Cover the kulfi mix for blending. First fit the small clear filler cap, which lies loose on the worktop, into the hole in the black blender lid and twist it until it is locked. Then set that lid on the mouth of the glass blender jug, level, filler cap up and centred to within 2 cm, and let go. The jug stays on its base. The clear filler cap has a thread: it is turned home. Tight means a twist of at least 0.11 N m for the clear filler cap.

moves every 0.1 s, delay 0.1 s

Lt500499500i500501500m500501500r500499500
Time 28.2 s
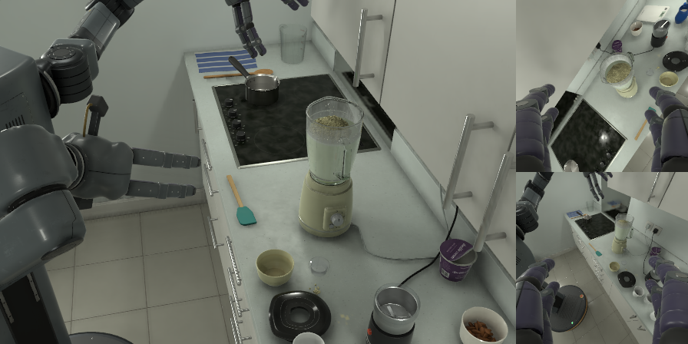C538 R453630422527557577595499468151t522413676i522587676m478587676r478413676e356662363 L511638577565576490441542431151t522588676i522412676m478412676r478588676e394647631

L499506495499497500500t500491500i500509500m500509500r500491500
L498515486496493499500t500488500i500512500m500512500r500488500
L497527476493489499500t500489500i500511500m500512500r500489500
L496537467491484498500t500492500i500511500m500511500r500489500
L497543461490482498500t500495500i500511500m500511500r500489500e500497500
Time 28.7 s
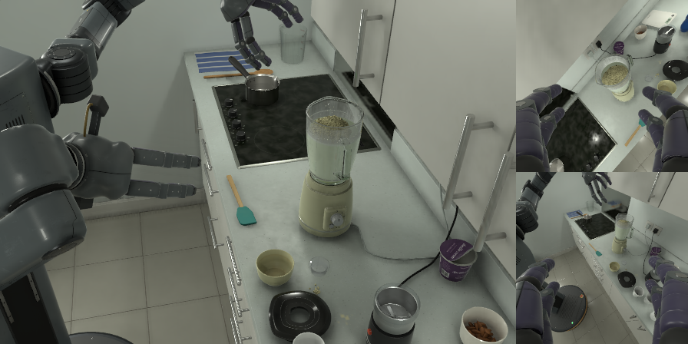C538 R453630423527557577595499468151t522413676i522587676m478587676r478413676e356662363 L511647570567574493451536421131t522575676i522425676m478425676r478575676e392647631

L499544460489481498500t500495500i500511500m500511500r500489500e511497499
L501544461489481498500t500494500i500511500m500511500r500489500e521495497
L503545462489481499500t500493500i500511500m500511500r500489500e531494495
L505545462489482499500t500492500i500512500m500512500r500489500e539497493
L507546462490483498500t500492500i500512500m500511500r500488500e547502489
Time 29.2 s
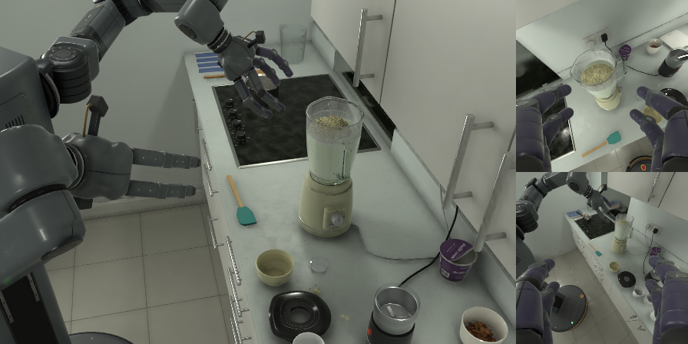C538 R453630423527557577595499468151t522413676i522587676m478587676r478413676e356662363 L511672548570571504485519403105t522565676i522441676m478442676r478559676e401645630

L509545463491484498500t500491500i500505500m500505500r500495500e551505485
L511544463492487499500t500491500i500505500m500504500r500495500e553509480
L514543463495491499500t500491500i500502500
L517540462497493499500t500501500i500505500m500505500r500495500
L519540462497495500500t500492499i500517498m500517498r500483498
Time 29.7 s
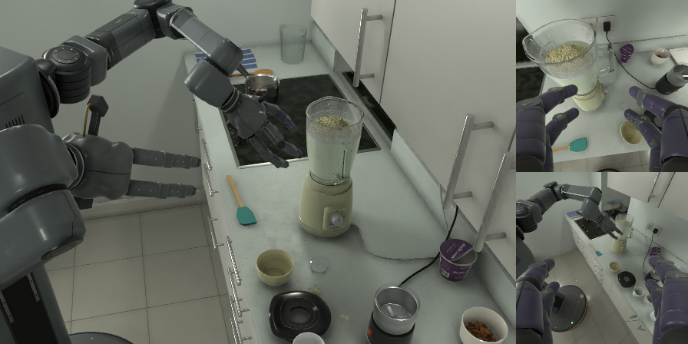C538 R453630423527557577595499468151t522413676i522587676m478587676r478413676e356662363 L518696528570571511510506401082t522552676i522451676m478450676r478549676e429648621

L521539462497497500500t500498500i500502500m500502500r500498500
L522540465498497499500t500487498i500511498m500512498r500488498
L522542467499497499500t500499500i500491501m500491501r500509501
L521547473499498499500t500501500
L519550480498499499500
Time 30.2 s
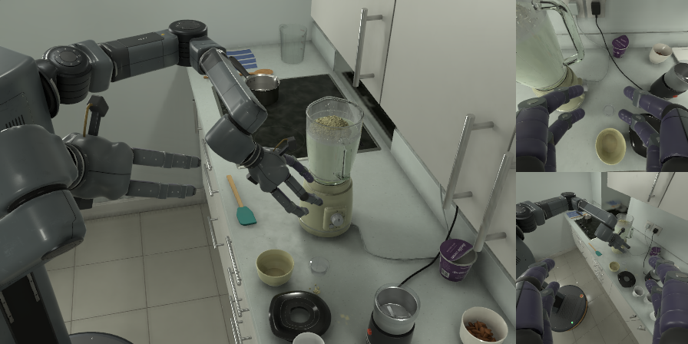C538 R453630422527557577595499468151t522413676i522587676m478587676r478413676e356662363 L530719508569571514518502402068t522545675i522458676m478458676r478542676e452660602

L517553489499499500500m500496500r500504500
L515555497499499500500e508515485
L513552502e505510490
L511543505e502511493
L508532506e500509497
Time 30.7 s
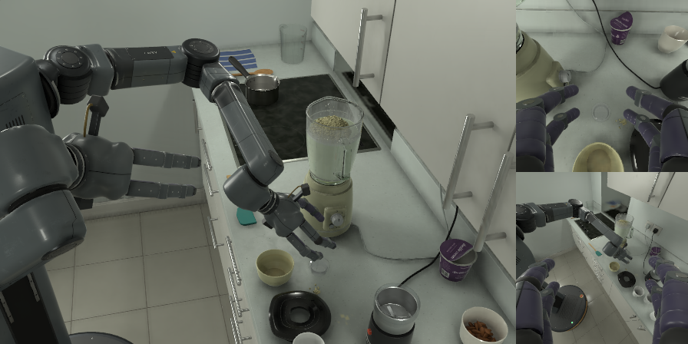C538 R453630423527557577595499468151t522413676i522587676m478587676r478413676e356662363 L538748504569571514520500402078t522549676i522452676m478451676r478548676e458670592

L505522505
L503512504
L501506503
L501502501
L501501501
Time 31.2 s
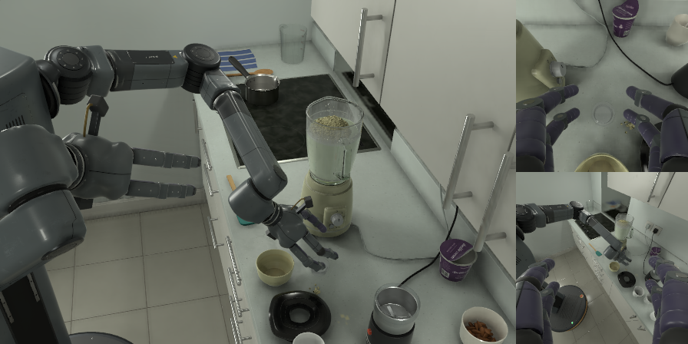C538 R453630423527557577595499468151t522413676i522587676m478587676r478413676e356662363 L540757506569571514519500402078t522549676i522452676m478451676r478548676e459673590

hold
hold
L500501500t500499500i500501500m500501500r500499500
L503510498t500497500i500504500m500504500r500496500
L505519497t500491499i500513498m500513498r500487498
L505522497500501499500t500497500i500504500m500504500r500496500
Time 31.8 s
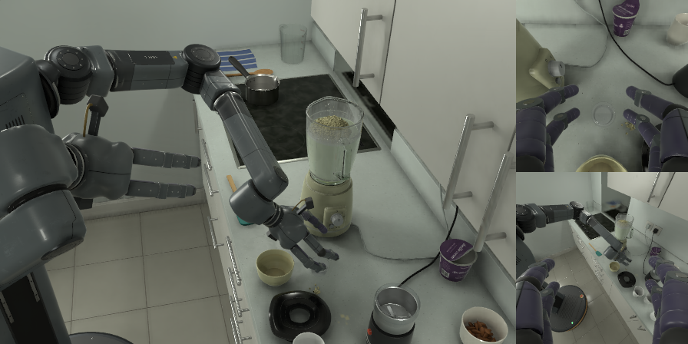C538 R453630423527557577595499468151t522413676i522587676m478587676r478413676e356662363 L541759506569571514519500402076t522548676i522453676m478452676r478548676e459674589

L504521499t500501500i500499500m500499500r500501500
L501514500t500503501
L500506500500500500500
Li500498500
L499501500
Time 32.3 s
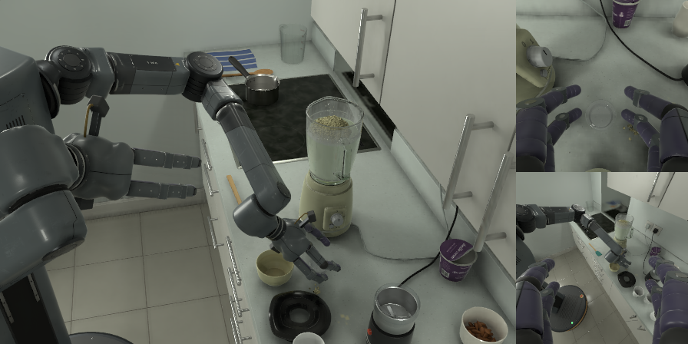C538 R453630423527557577595499468151t522413676i522587676m478587676r478413676e356662363 L543768505570570513519500402071t522546676i522455676m478455676r478545676e460678586

hold
hold
hold
hold
Lt500491500i500508500m500508500r500492500
Lt500488500i500512500m500512500r500488500
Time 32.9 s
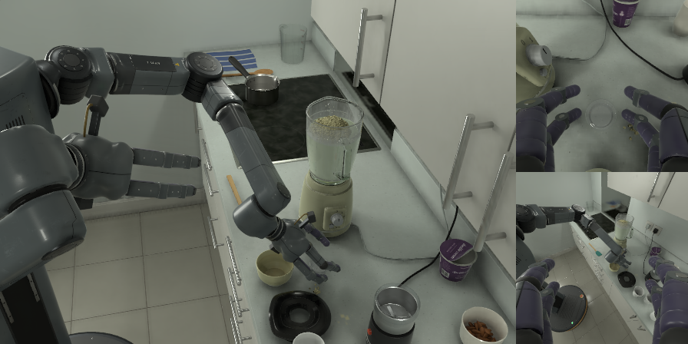C538 R453630423527557577595499468151t522413676i522587676m478587676r478413676e356662363 L542769505570570513519500402072t522545676i522455676m478455676r478545676e460678586

Lt500487500i500512500m500512500r500488500
Lt500497499i500504499m500504499r500496499
Lt500491497i500513497m500513497r500487497
Lt500484495i500523493m500525493r500475493
Lt500479493i500530490m500532489r500467489
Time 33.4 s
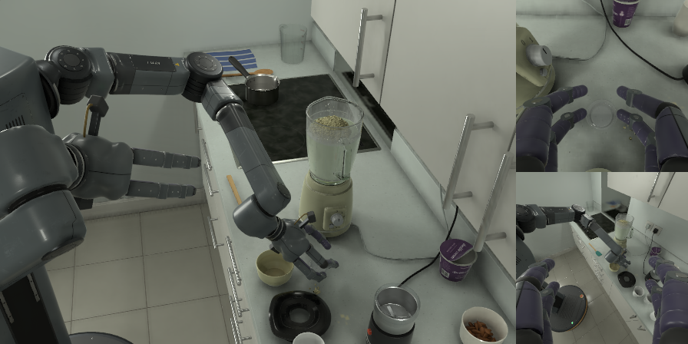C538 R453630422527557577595499468151t522413676i522587676m478587676r478413676e356662363 L542769505570570513519500402041t522530675i522470674m478465675r478535675e460678586

Lt500486495i500521493m500531490r500469490
Lt500512505i500484506m500504501r500497501
Lt500517507r500496501
L500496499500501500500m500505501
L499490498500502500500t500505501r500494500
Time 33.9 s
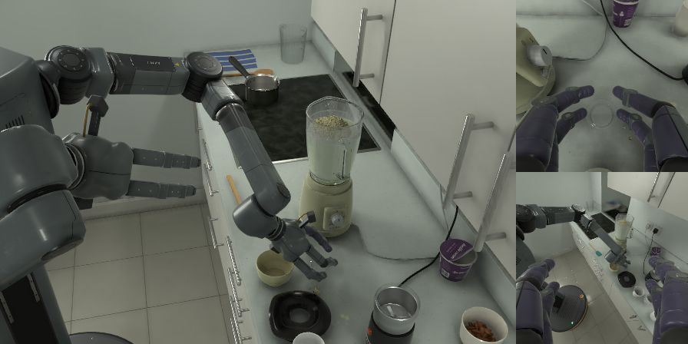C538 R453630422527557577595499468151t522413676i522587676m478587676r478413676e356662363 L542768505570570513519500402035t522528676i522474675m478465677r478535677e460678586

L497483493500503500500m500507499r500493499
L494478486500505500500m500508499r500492499
L490477476500508500500m500509498r500491498
L486480466500510500500
L484485459500511500500m500510498r500490498
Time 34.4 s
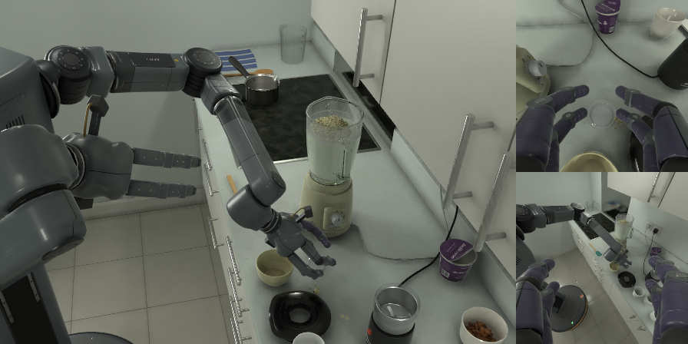C538 R453630423527557577595499468151t522413676i522587676m478587676r478413676e356662363 L539758496571570506508500400043t522531676i522469676m478465677r478535677e460675588

L483491456500511500500r500489498
L482497455500510500500m500511497r500488497e509504480
L482503455500510501500m500512497
L485505462500509501500r500487497
L489507473499506500500m500513497r500487496
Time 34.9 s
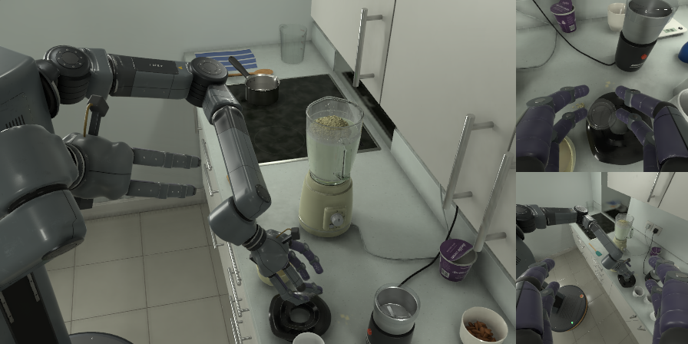C538 R453630422527557577595499468151t522413676i522587676m478587676r478413676e356662363 L530756471570571492488500401043t522531676i522469676m478466677r478535677e464678578

L493506484499503500500r500486496
L496503493m500514496
L499500497500501500500m500515496r500485496
L500500499
Lm500516496r500484496
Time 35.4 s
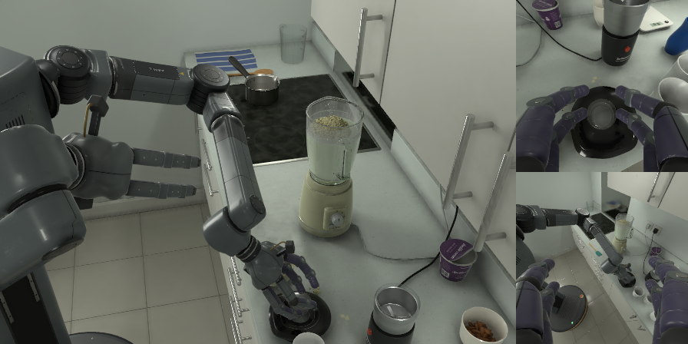C538 R453630423527557577595499468151t522413676i522587676m478587676r478413676e356662363 L527758465569571489484500401043t522531676i522469676m478466676r478534676e465680573

Lr500483495
Lm500517495
Lr500482495
Lm500518495r500482495
L500501499m500518495r500481495
L500503497m500519495
L500505496500500499500r500480495
L500508498m500520494r500480494
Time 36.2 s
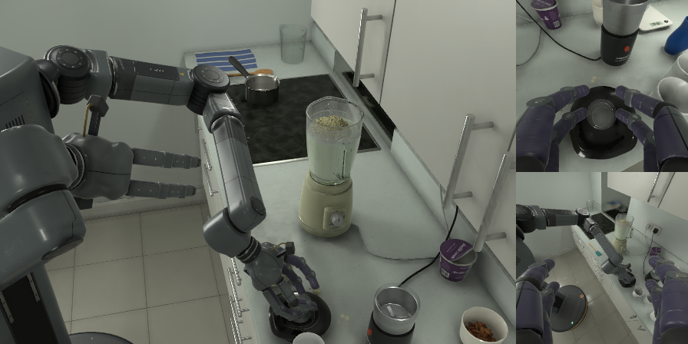C538 R453630423527557577595499468151t522413676i522587676m478587676r478413676e356662363 L527759464569571489484500401043t522531676i522469676m478466676r478534676e465681573

L500510500r500479494
L500510500m500521494r500478494
L500508500m500521494
L499506500m500522494r500477493
L499505500
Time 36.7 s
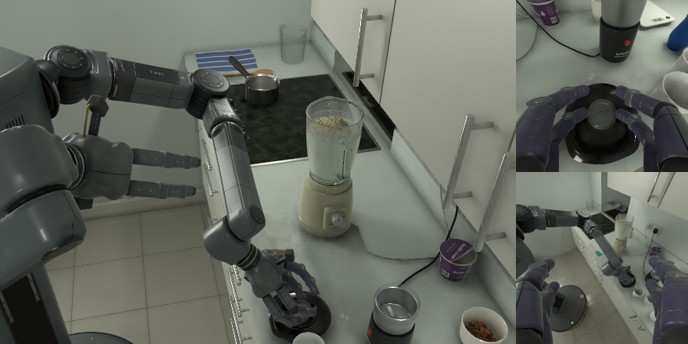C538 R453630423527557577595499468151t522413676i522587676m478587676r478413676e356662363 L527763464570570489484500401043t522531676i522469676m478466676r478534676e465683571

L500504500m500523494r500476493
hold
Lr500475493
Lm500524493
Lm500525493r500474492
hold
Lt500509500i500491500m500516495r500483494
Lt500513500i500487500m500511496r500488495
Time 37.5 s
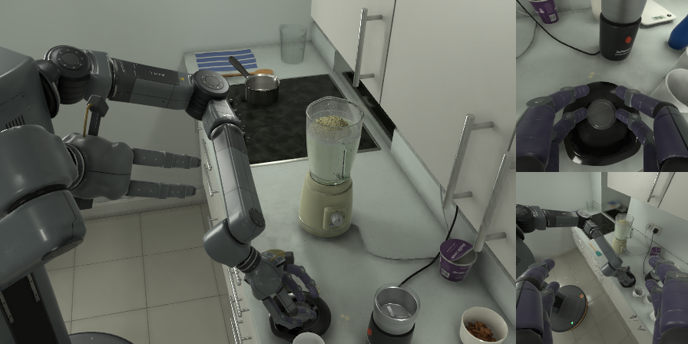C538 R453630422527557577595499468151t522413676i522587676m478587676r478413676e356662363 L527765463570570489484500401043t522531676i522469676m478466676r478534676e465683571

Lm500509496r500490495
Lm500508496r500491496
Lm500507497r500493497
Lm500505498r500495499
Lm500504499r500497499
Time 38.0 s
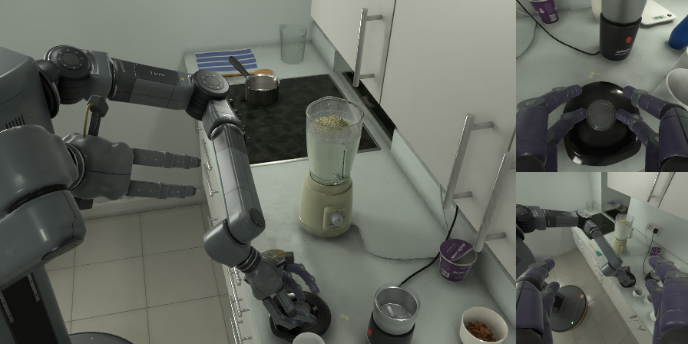C538 R453630422527557577595499468151t522413676i522587676m478587676r478413676e356662363 L527765464570570489484500401068t522543676i522457676m478465674r478534674e465683571

Lm500502500r500498500
Lm500501500r500500501
Lm500499501r500501501
L500495501499497507500m500498501r500502501
L500486501499492518500m500497501r500503501
L500483500500488526500m500495501r500505501
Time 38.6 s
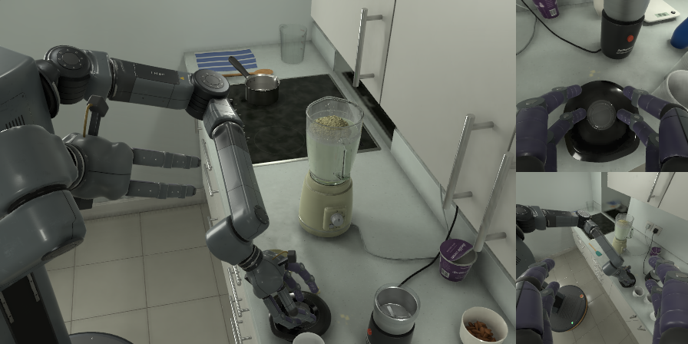C538 R453630422527557577595499468151t522413676i522587676m478587676r478413676e356662363 L527764464565576490487498401068t522544676i522457676m478463675r478537675e465683571

L498489499500487530500m500494501r500506501
L498495499499486531500
L500500499499486531500r500503500
L501503499499488527500
L501504500499491521500
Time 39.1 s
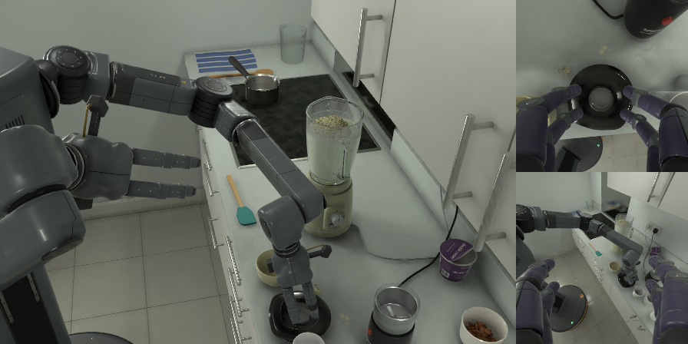C538 R453630422527557577595499468151t522413676i522587676m478587676r478413676e356662363 L525761464516599500514498401068t522544676i522457676m478457676r478543676e468682561

L501506500499494513500
L500509500
L499510501500500501500
L499510500
L500508500
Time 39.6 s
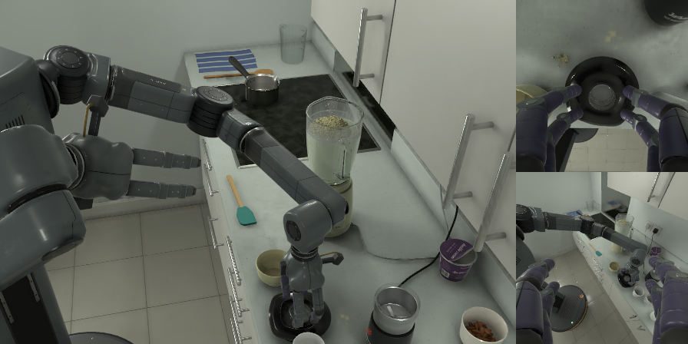C538 R453630422527557577595499468151t522413676i522587676m478587676r478413676e356662363 L524765464500600500521500402068t522544676i522457676m478457676r478543676e468685553

L500506500
hold
hold
L500500501
hold
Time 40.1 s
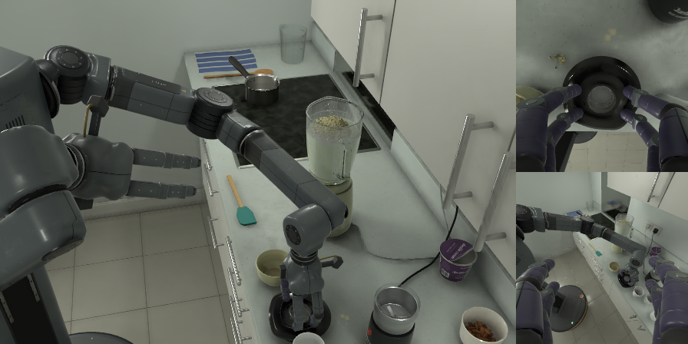C538 R453630422527557577595499468151t522413676i522587676m478587676r478413676e356662363 L524768464500600500521500402068t522544676i522457676m478457676r478543676e468686553

hold
Lt500492500i500508500m500509500r500492500
Lt500488500i500512500m500512500r500488500
L500499500t500488500i500512500m500512500r500488500
Lt500488500i500512500m500513500r500488500
Lt500488500i500512500m500513500r500488500
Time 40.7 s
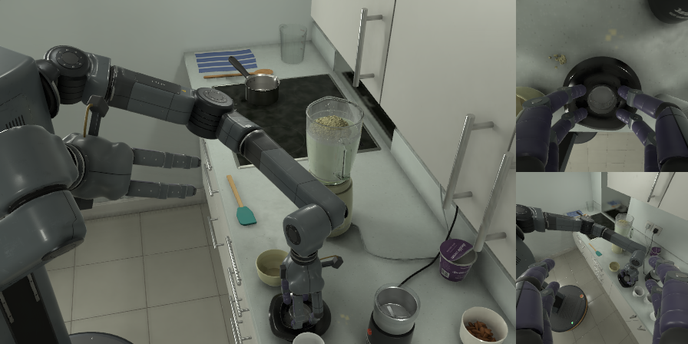C538 R453630422527557577595499468151t522413676i522587676m478587676r478413676e356662363 L524768464500600500521500402048t522533676i522466676m478467676r478534676e468686553

Lt500492500i500508500m500507500r500492500
Lt500494498i500510497m500509497r500490497
Lt500494498i500509497m500509497r500491497
L500503500t500495498i500507498m500508497r500493498
L500505500i500508498m500509498r500492498
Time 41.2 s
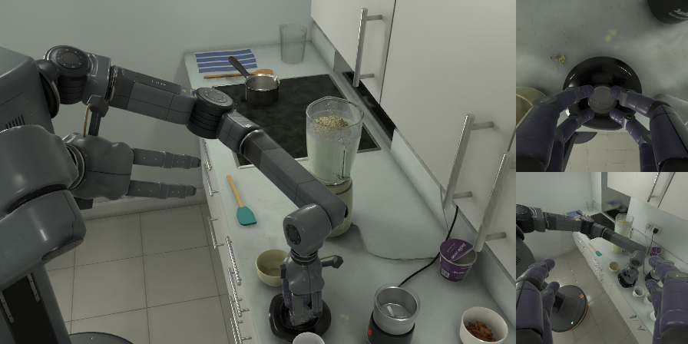C538 R453630422527557577595499468151t522413676i522587676m478587676r478413676e356662363 L525768464500600500521500402025t522521675i522477675m478477676r478524676e468686553

L499508500t500495498i500509497m500510497r500490497
Lt500494498i500510496m500511496r500489496
L500508500i500512496m500512496r500488496
Lt500493498i500513496m500513496r500486496
L500508500t500492497i500514495m500515495r500485495
L500509500500502500500t500491497i500515495m500516495r500484495
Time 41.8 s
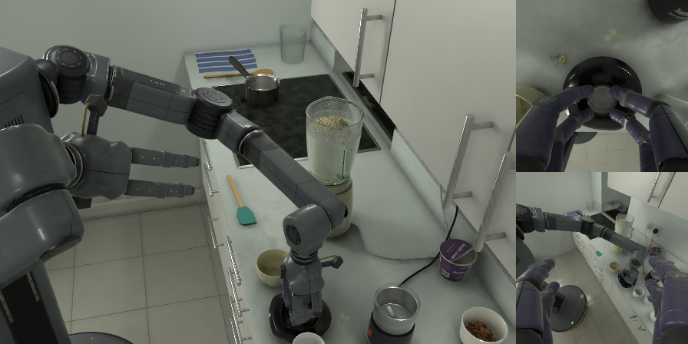C538 R452630423527557577595498468151t522413676i522587676m478587676r478413676e356662363 L525768464500600500521500402024t522521675i522477675m478477675r478524675e468686552

L500508500500510500500i500517495m500517494r500483494
L500508500500520500500t500490497i500518494m500518494r500482494
L500508500500527500500t499489496i500519493m500519493r500480493
L500508500500531500500t499488495i500520492m500521492r500479492
L500508500500533501500i500522492m500522492r500478492
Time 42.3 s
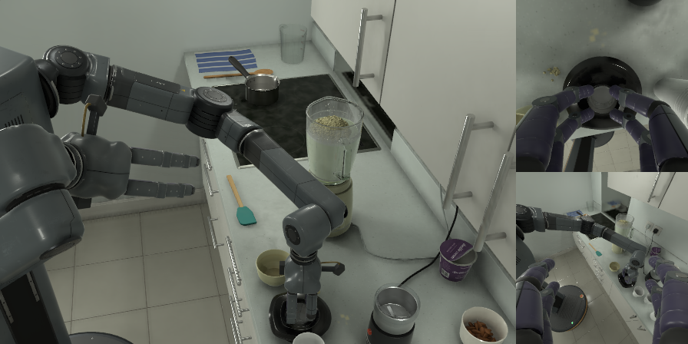C538 R452630423527557577595498468151t522413676i522587676m478587676r478413676e356662363 L525768464500600500489500401024t523520675i522477675m478477675r478523675e468685552

L500508500500534501500t499487495i500523491m500523491r500477491
L499509500500534500500t499486495i500524491m500524491r500476491
L499508500500533500500t499485494i500525490m500525490r500475490
L499508500500533501500t499484494i500526489m500527489r500474489
L499508500500534501500t499484493i500527488m500528488r500472488
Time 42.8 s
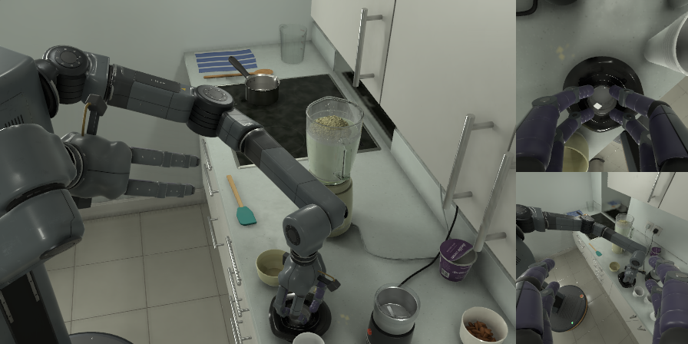C538 R452630423527557577595498468151t522413676i522587676m478587676r478413676e356662363 L525768464500600500432500426024t523520675i522477675m478477675r478523675e469684552

L499508500500534500500t499483493i500529488m500529488r500471488
L499508500500534500500t499482492i500530487m500530487r500470487
L499509500500534501500t499481492i500531487m500531486r500469487
L499509500500534501500t499480492i500532486m500532486r500468486
L499509500500535501500
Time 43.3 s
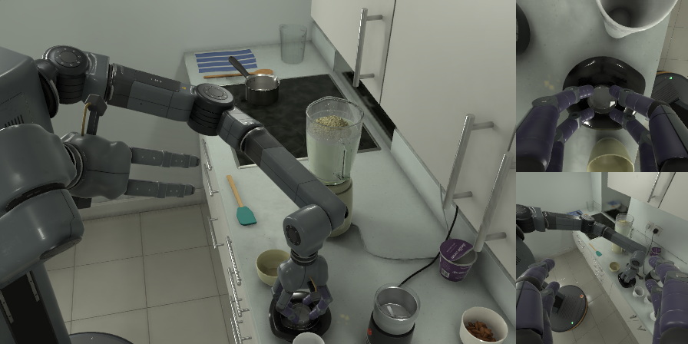C538 R452630423527557577595498468151t522413676i522587676m478587676r478413676e356662363 L525768464500600500402500482024t523520675i522477675m478478675r478523675e469683552

L499509501501535500500
L500509501501530500500
L500509502501524501500
L500509502501515501500
hold
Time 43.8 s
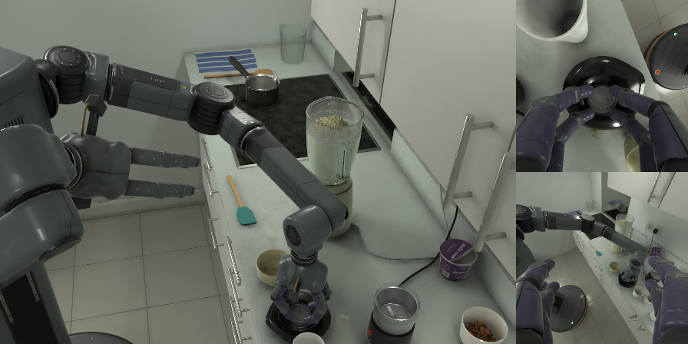C538 R452630423527557577595498468151t522413676i522587676m478587676r478413676e356662363 L525768463500600500406500534024t523520675i522477675m478478675r478523675e470682552

hold
L499501501
L499493502t499494500i500518495m500518495r500482495
L500486501500501500500t499528507i500478506m500477506r500522506
L500482500498499500500t499555504i500442502m500447503r500551503
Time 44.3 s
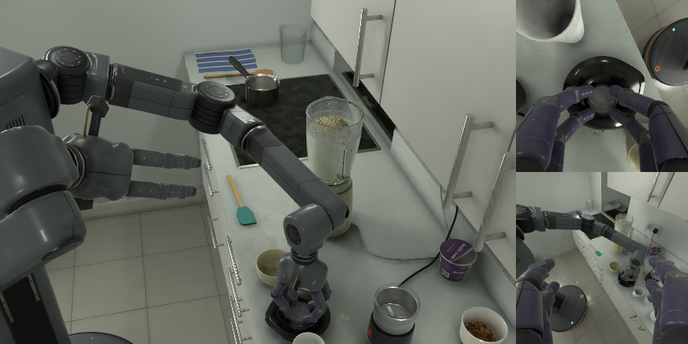C538 R453630422527557577595499468151t522413676i522587676m478587676r478413676e356662363 L525766464500600501407500536024t523521676i522478676m478479676r478524676e470681553

L499478501492492499500t499561500i500440501m500434500r500563499
L499475502486486498500t500542495i500452495m500451495r500548495
L498480504483483498500t500519495
L498489505482482498500t500508497
L498494504481482498500
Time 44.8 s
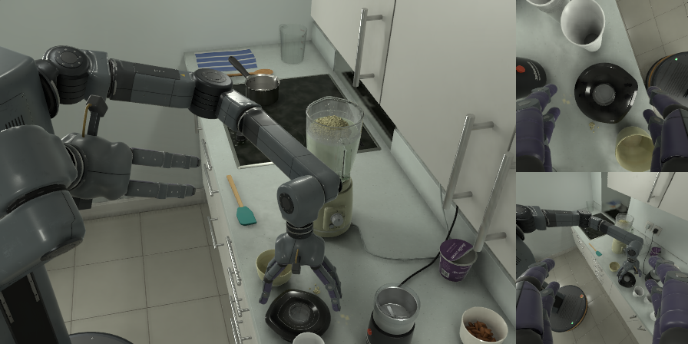C538 R453630422527557577595499468151t522413676i522587676m478587676r478413676e356662363 L524755464506598480401509514151t522586677i522414677m478414677r478586677e468679566

L498496503481482498500
L497498503481482499500t500500501
L497499503481482498500t500499501
L498500503481482498500
L498502503482482498500
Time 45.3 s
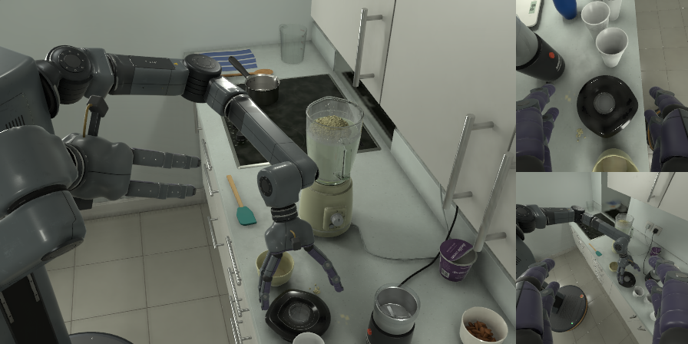C538 R453630422527557577595499468151t522413676i522587676m478587676r478413676e356662363 L524753465522585452404511476151t522588676i522413676m478413676r478587676e459679586

L497502502482482498500
L497502501482483498500
L498501501485486498500
L498501501489490498500
hold
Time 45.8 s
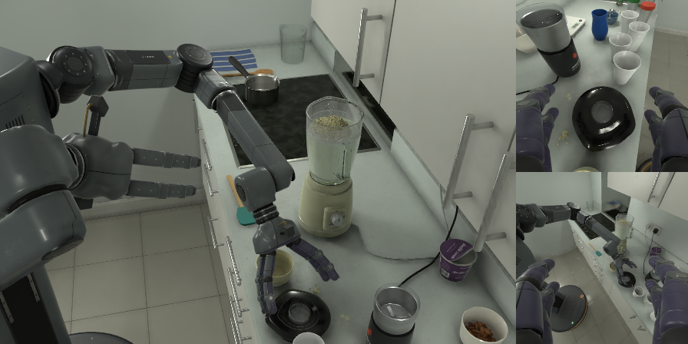C538 R453630423527557577595499468151t522413676i522587676m478587676r478413676e356662363 L523753465542566438416502445151t522587676i522413676m478413676r478587676e452677597

L499501500499499500500
hold
L500500500500500500500
hold
Lt500505497i500495497m500495497r500505497
Lt500514491i500486492m500485492r500515492
Lt500523485i500477487m500477487r500523487
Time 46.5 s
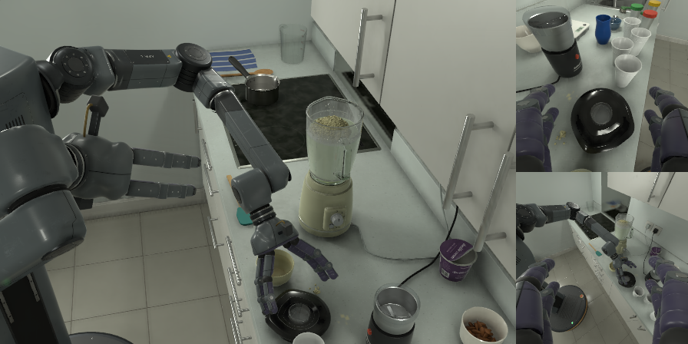C538 R453630423527557577595499468151t522413676i522587676m478587676r478413676e356662363 L523753465544565437418500443151t522588676i522412676m478412676r478588676e452677598

Lt500523483i500476485m500476485r500524485
hold
Lt500507493m500491493
Lt500501497
Lt500499499
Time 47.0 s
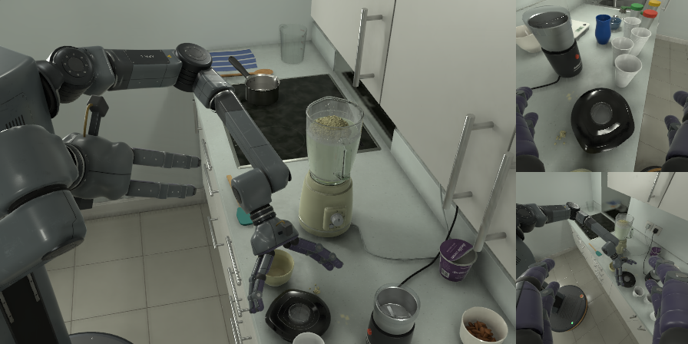C538 R453630422527557577595499468151t522413676i522587676m478587676r478413676e356662363 L523753465544565437418500443151t522615657i522385660m478385660r478615660e452677598

L500502499t500491507i500504502m500505502r500495502
L502513497t500487512i500513508m500513508r500487508
L504524495500499500500t500489510m500513508r500487508
L504528493t500490508i500511507m500512508r500488508
L504528493499499500500t500497502i500509505m500508505r500492505
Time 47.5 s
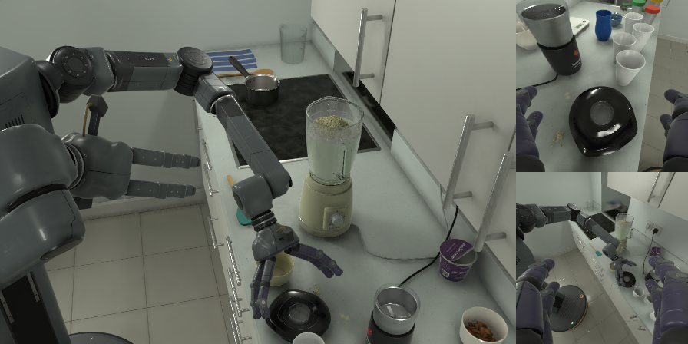C538 R453630423527557577595499468151t522413676i522587676m478587676r478413676e356662363 L524758464544565438418500443151t522604666i522394665m478394665r478606665e452680596

L503522496t500498502i500507504m500506504r500494504
L501515498t500498502
L501508499t500499500i500501500m500501500r500499500
Lt500495502i500508504m500509504r500491504
Lt500499500i500499500m500501500r500499500
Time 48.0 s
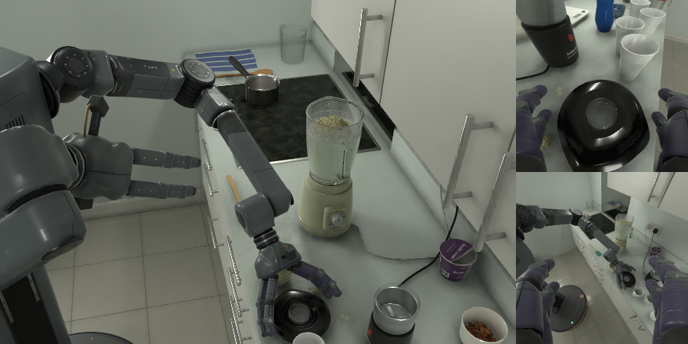C538 R453630423527557577595499468151t522413676i522587676m478587676r478413676e356662363 L526769462544564437418500442151t522599670i522403670m478403670r478597670e453686591

Lt500495502i500506503m500507503r500493503
Lt500499502i500500501m500499501r500500501
Lt500490505i500509504m500508504r500492504
Lt500490504i500509503m500508503r500492503
Lt500489504i500511503m500511503r500490503
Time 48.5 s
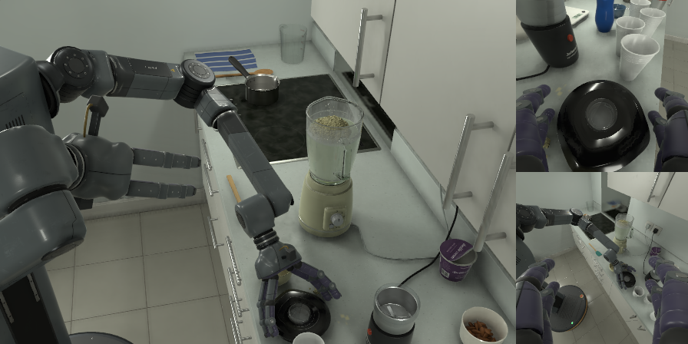C538 R453630422527557577595499468151t522413676i522587676m478587676r478413676e356662363 L526769462544564437419500442151t522594673i522408673m478408673r478592673e453686591

Lt500493501i500509501m500508501r500492501
Li500507501m500501501r500497501
Lt500496500i500506501r500499501
Lt500498500i500503500m500501501r500499501
Lt500497500m500501500
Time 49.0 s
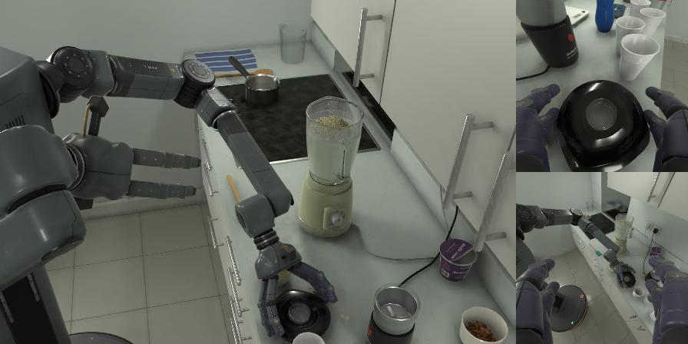C538 R453630422527557577595499468151t522413676i522587676m478587676r478413676e356662363 L526769462544564437419500442141t522581676i522421676m478415675r478584675e453686591

Lt500497500m500501500r500499500
Lt500499501i500504501m500505502r500495502
Lt500491503i500518503m500519505r500481505
Lt500482504i500532503m500534506r500466506
Lt500476503i500537501m500542505r500458505
hold
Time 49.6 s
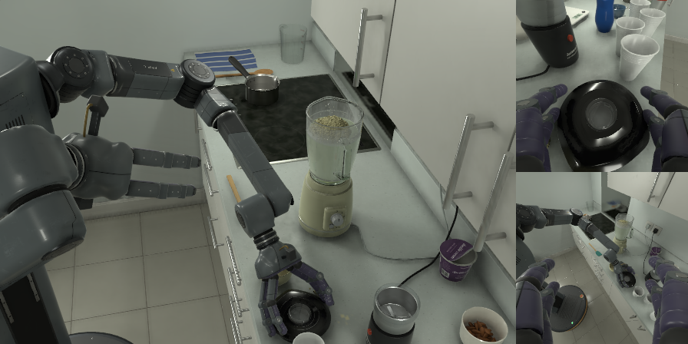C538 R453630423527557577595499468151t522413676i522587676m478587676r478413676e356662363 L526769462544564437419500442112t522570679i522438678m478417676r478582677e453686591

Lt500494500i500509500m500536505r500464505
Lt500522496i500464497m500507499r500494499
Lt500523496i500461498m500508499r500492499
Lm500510499r500491499
Lm500511501r500489501
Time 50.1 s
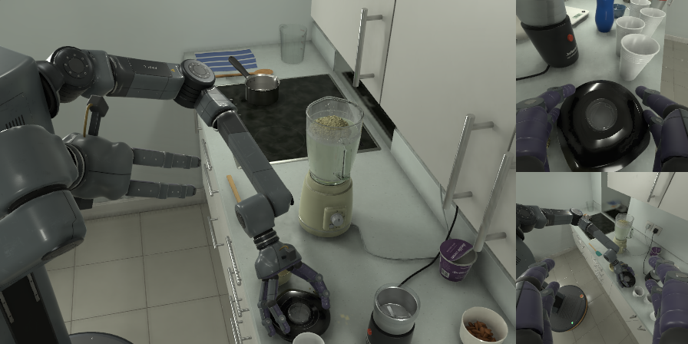C538 R453630422527557577595499468151t522413676i522587676m478587676r478413676e356662363 L526769462544564437419500442116t522571678i522436678m478417674r478583675e453686591

Lm500513502r500488502
Lm500514503r500486503
L499498500m500515504r500485503
L499491501m500516504r500483504
L500483502500499500500m500517504r500482504
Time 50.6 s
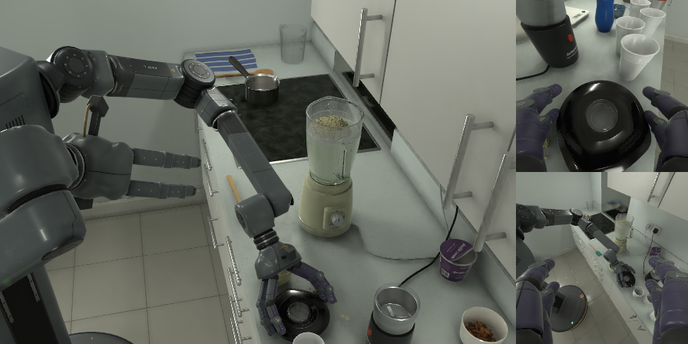C538 R453630422527557577595499468151t522413676i522587676m478587676r478413676e356662363 L526769462544564437419500442134t522577676i522424676m478417673r478583673e453686591

L499473502500497500500m500519504r500481504
L498465504501496500500m500520505r500480505
L498455509501495500500m500521505r500479505
L497449514500493500500m500522505r500477505
L496448520500491500500m500524505r500476505
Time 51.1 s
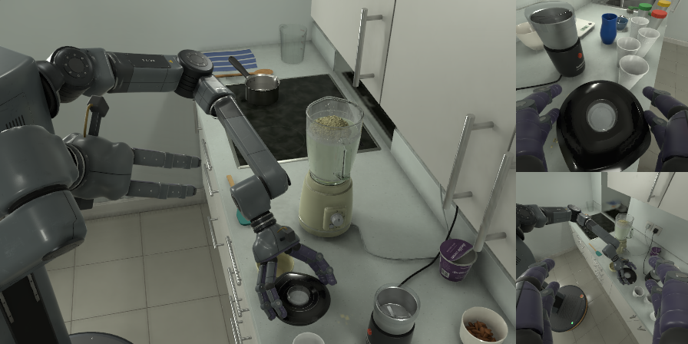C538 R453630422527557577595499468151t522413676i522587676m478587676r478413676e356662363 L525752464548564440422500437134t522577676i522424676m478417674r478583674e452679597

L496450526500490500500m500525505r500475505
L495452529500490500500m500526505r500474505
L495454532501490501500m500527505r500473505
L495455533501490501500m500528505r500471505
L495456533500490500500m500530505r500470505
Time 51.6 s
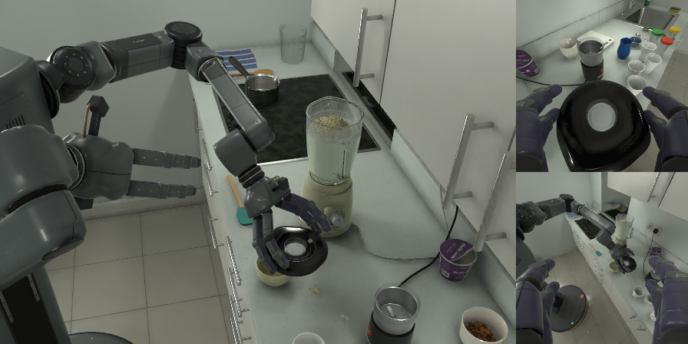C538 R453630423527557577595499468151t522413676i522587676m478587676r478413676e356662363 L523725479558564450435500424134t522577676i522424676m478418674r478583674e445663609

L495456533500490500500m500531505r500469505
L495454533501490500500m500532505r500468505
L495454533501490501500m500533505r500467505e474473516
L495454532500490501500m500534505r500466505e474478513
L495454532500490500500m500535505r500465505
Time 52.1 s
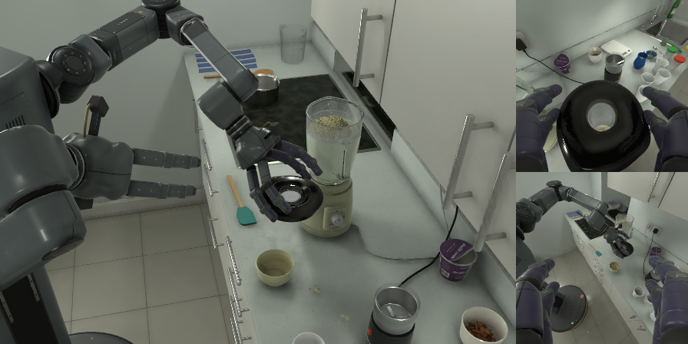C538 R453630423527557577595499468151t522413676i522587676m478587676r478413676e356662363 L520701498567564462451500413134t522577676i522424676m478418674r478582674e432645618

L495455532500490500500m500537505r500464505
L496454533500490500500m500538505r500463505
L496456532501491501500m500539505r500461505
L497466525501493501500m500539505r500460505
L498478517500495500500m500540505r500459505
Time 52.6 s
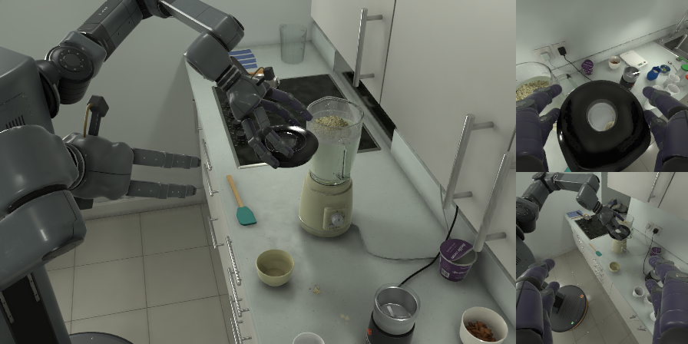C538 R453630423527557577595499468151t522413676i522587676m478587676r478413676e356662363 L518676516573564475467500405134t522577676i522424676m478418675r478583674e417635624

L500488510500497500500m500542504r500458504
L501493504m500543504r500457504
L500497502m500544504r500456504
Lm500545504r500455504
L499499500m500546503r500454503
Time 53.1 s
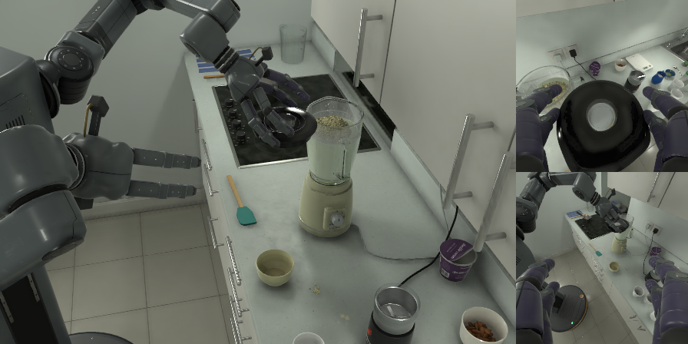C538 R453630423527557577595499468151t522413676i522587676m478587676r478413676e356662363 L517669521574564479472500404134t522577676i522424676m478418675r478582675e412633625

Lm500547503r500453503
Lm500548503r500452503
Lm500549503
L501500501m500550503r500451503
L507500507r500450503
L515500515m500551503e497502501
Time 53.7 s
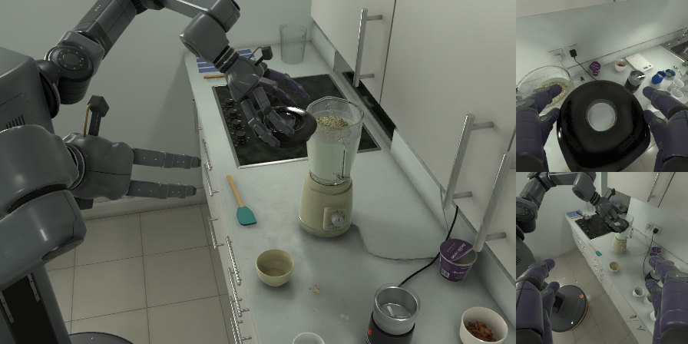C538 R453630422527557577595499468151t522413676i522587676m478587676r478413676e356662363 L517669521574564479472501404134t522577676i522424676m478418675r478582675e412633625

L524500523r500449503
L532501530m500552503
L535502533r500448503
L534502534499499500500
L534502533
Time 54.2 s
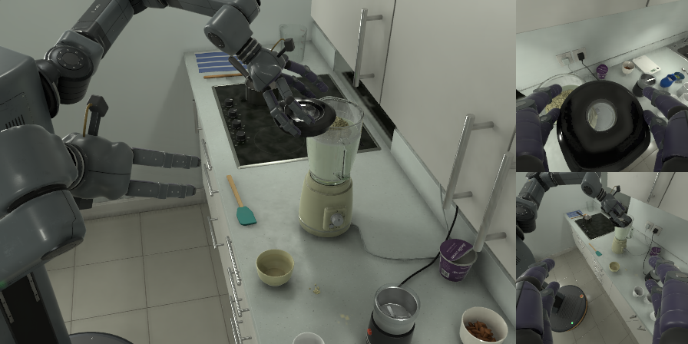C538 R453630423527557577595499468151t522413676i522587676m478587676r478413676e356662363 L532670534573565479472500404134t522577676i522424676m478418675r478582675e411633626

L533502532
L528504527
L523506522
L517508516
L511506510
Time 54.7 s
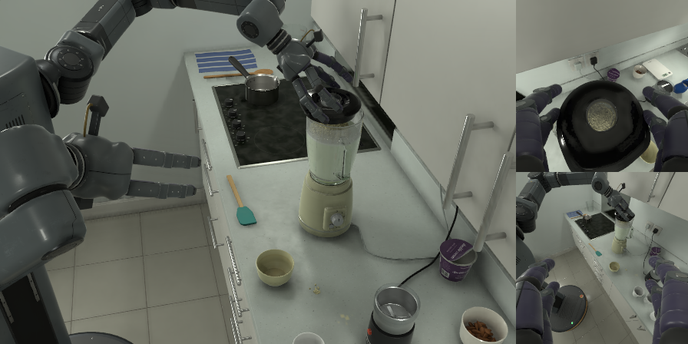C538 R453630423527557577595499468151t522413676i522587676m478587676r478413676e356662363 L548672550573565479472499404134t522577676i522424676m478418675r478582675e413634625

L504503505
hold
L499499500
hold
hold
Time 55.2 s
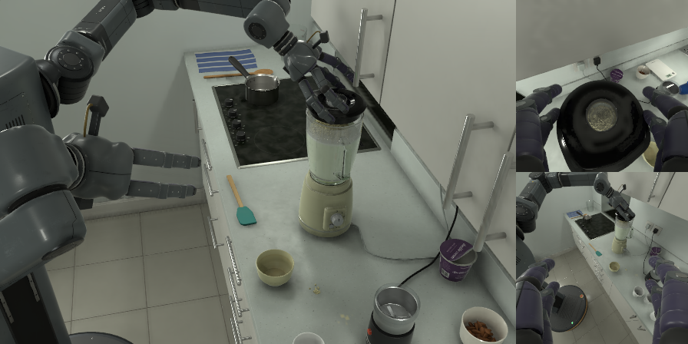C538 R453630423527557577595499468151t522413676i522587676m478587676r478413676e356662363 L551674553574564479472500404134t522577676i522424676m478418675r478582675e414635625

hold
L500501500
L499503500501500500500
L499505500
L499505500
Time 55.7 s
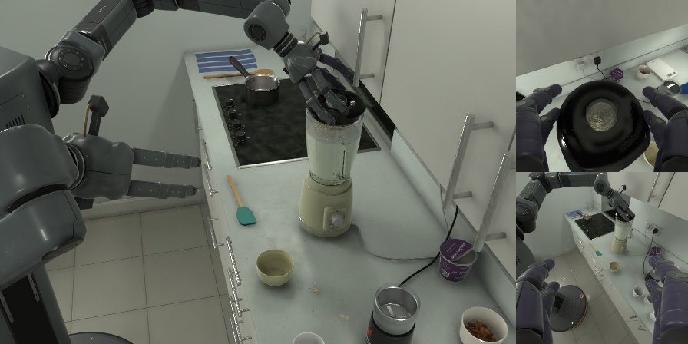C538 R453630423527557577595499468151t522413676i522587676m478587676r478413676e356662363 L551675553574564479473500404134t522577676i522424676m478418675r478582675e414635625

L499505500
L500505500e500504501
L500505500
L499505500
L499505500
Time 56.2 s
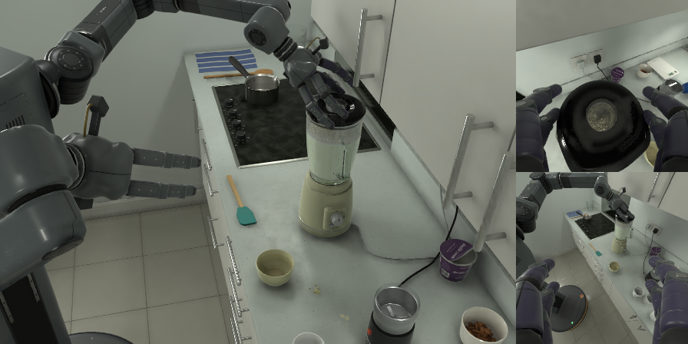C538 R453630423527557577595499468151t522413676i522587676m478587676r478413676e356662363 L551678553574564479473500404134t522577676i522424676m478418675r478582675e414635625

L499505500
L500505500
L500505500
L500507500
L500509500
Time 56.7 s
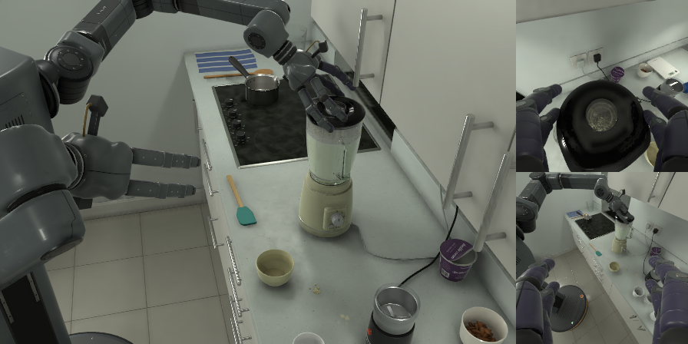C538 R453630423527557577595499468151t522413676i522587676m478587676r478413676e356662363 L551680554574564479473500404134t522577676i522424676m478418675r478582675e414635625

L500511500
L500513500
L501501500500500500500
hold
hold
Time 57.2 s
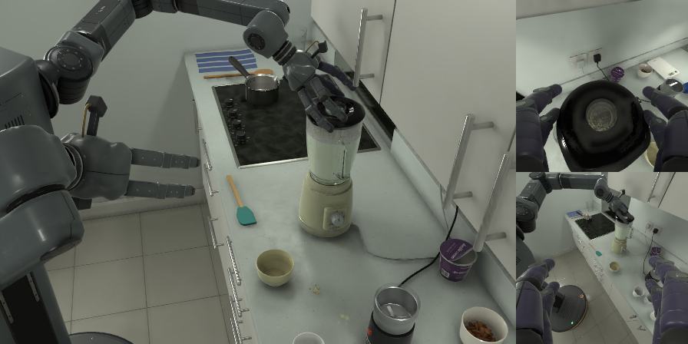C538 R453630422527557577595499468151t522413676i522587676m478587676r478413676e356662363 L551680554574564479472500404134t522577676i522424676m478418675r478582675e414635625

hold
hold
hold
Lt500505500i500494500m500548505r500453505
L500501499501500501500t500514498i500486498m500538508r500462508
Lt500522493i500479493m500526507r500474507
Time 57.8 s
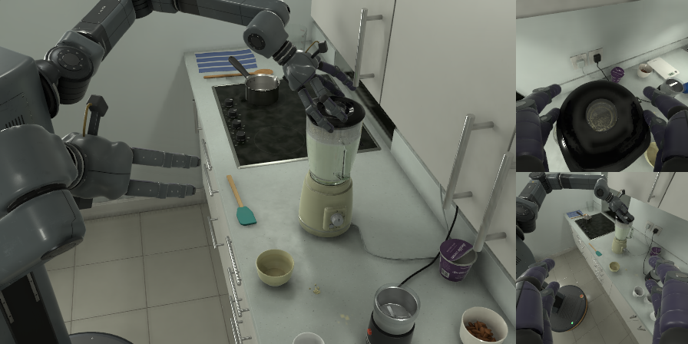C538 R453630423527557577595499468151t522413676i522587676m478587676r478413676e356662363 L551680554574564479473500404140t522579676i522420676m478418675r478582675e413635625

Lt500519492i500481491m500519505r500482505
Lt500510494m500515503r500486503
Lt500504497m500512502r500490502
Lt500502499m500508501r500494501
Lt500502499m500505500r500498499
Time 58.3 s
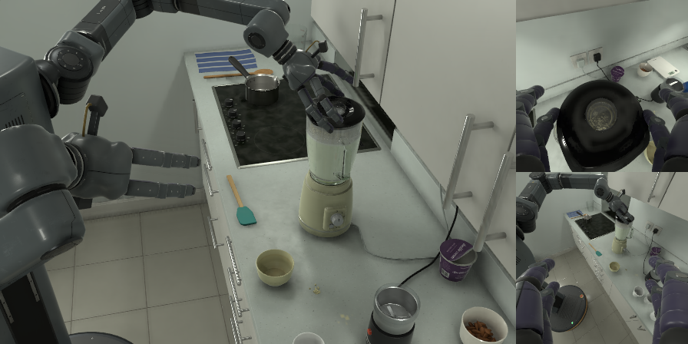C538 R453630423527557577595499468151t522413676i522587676m478587676r478413676e356662363 L551680554573565479472500404151t522600668i522399667m478416675r478583676e414635625

Lm500501500r500501499
Lm500497499r500505498
Lm500494498r500508497
Lm500492496r500512495
Lm500489495r500513494
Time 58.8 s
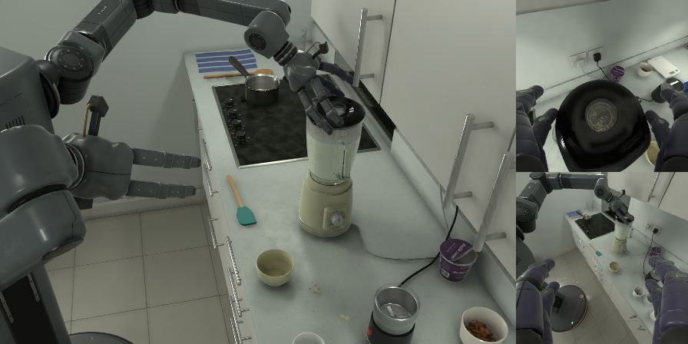C538 R453630422527557577595499468151t522413676i522587676m478587676r478413676e356662363 L551681553573565479472501404151t522602667i522399667m478412673r478589673e414635625

Lm500488495r500511495
Lm500491496
hold
L499499501
L497494502
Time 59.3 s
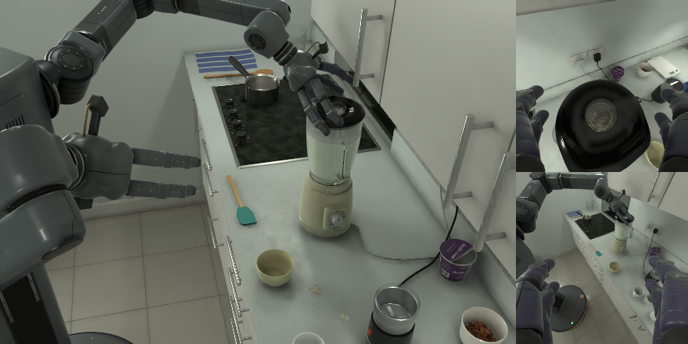C538 R453630423527557577595499468151t522413676i522587676m478587676r478413676e356662363 L551681553573565479472501404151t522602667i522399667m478399668r478601667e414635625

L494488502
L489480502
L485474501
L478473492
L472476480
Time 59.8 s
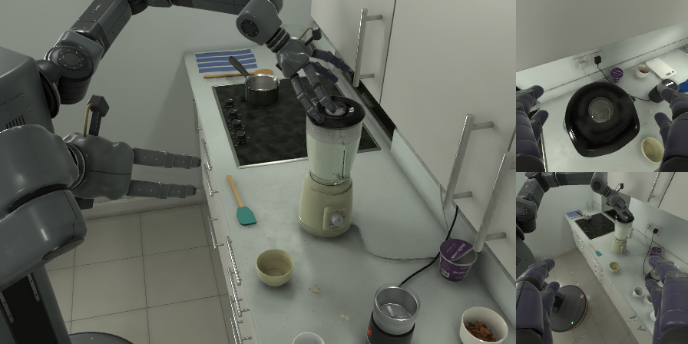C538 R453630423527557577595499468151t522413676i522587676m478587676r478413676e356662363 L546671554574564479473501404151t522602667i522399667m478399667r478601667e409633626

L471482470
L472489464
L473494461e506502500
L474496461
L479497468
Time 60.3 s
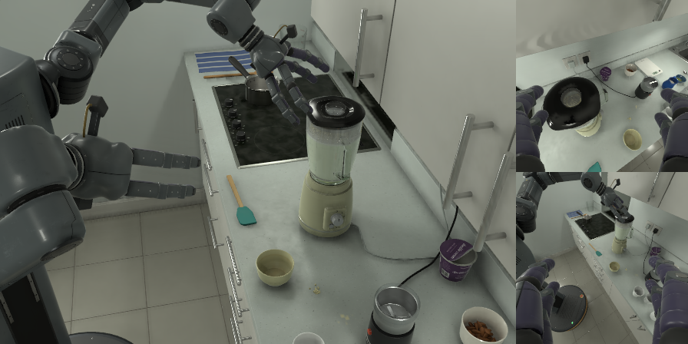C538 R453630422527557577595499468151t522413676i522587676m478587676r478413676e356662363 L530664536574564479473501404151t522602667i522399667m478399667r478601667e407631626

L484499478
L491500488
hold
hold
L500500500
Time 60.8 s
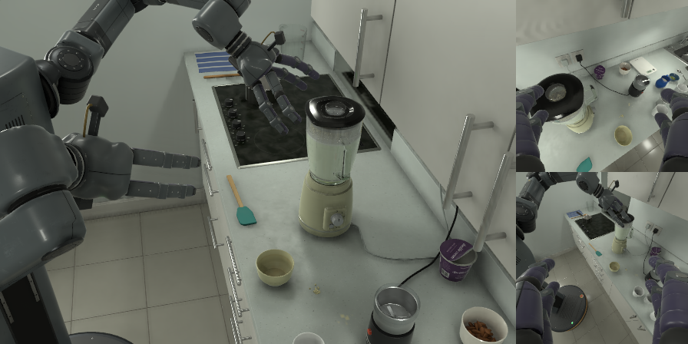C538 R453630422527557577595499468151t522413676i522587676m478587676r478413676e356662363 L524663528574564480473501404151t522602667i522399667m478399667r478601667e411632625

hold
hold
hold
hold
hold
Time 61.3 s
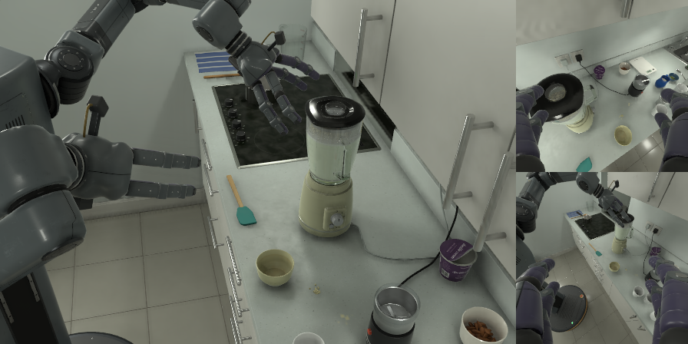C538 R453630422527557577595499468151t522413676i522587676m478587676r478413676e356662363 L524663527574565479473501404151t522602667i522399667m478399667r478601667e412632625

hold
hold
hold
hold
hold
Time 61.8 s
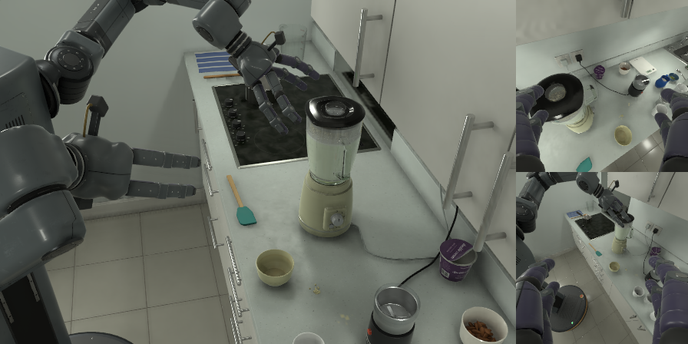C538 R453630423527557577595499468151t522413676i522587676m478587676r478413676e356662363 L524663528574565479473501404151t522602667i522399667m478399667r478601667e412632625

done
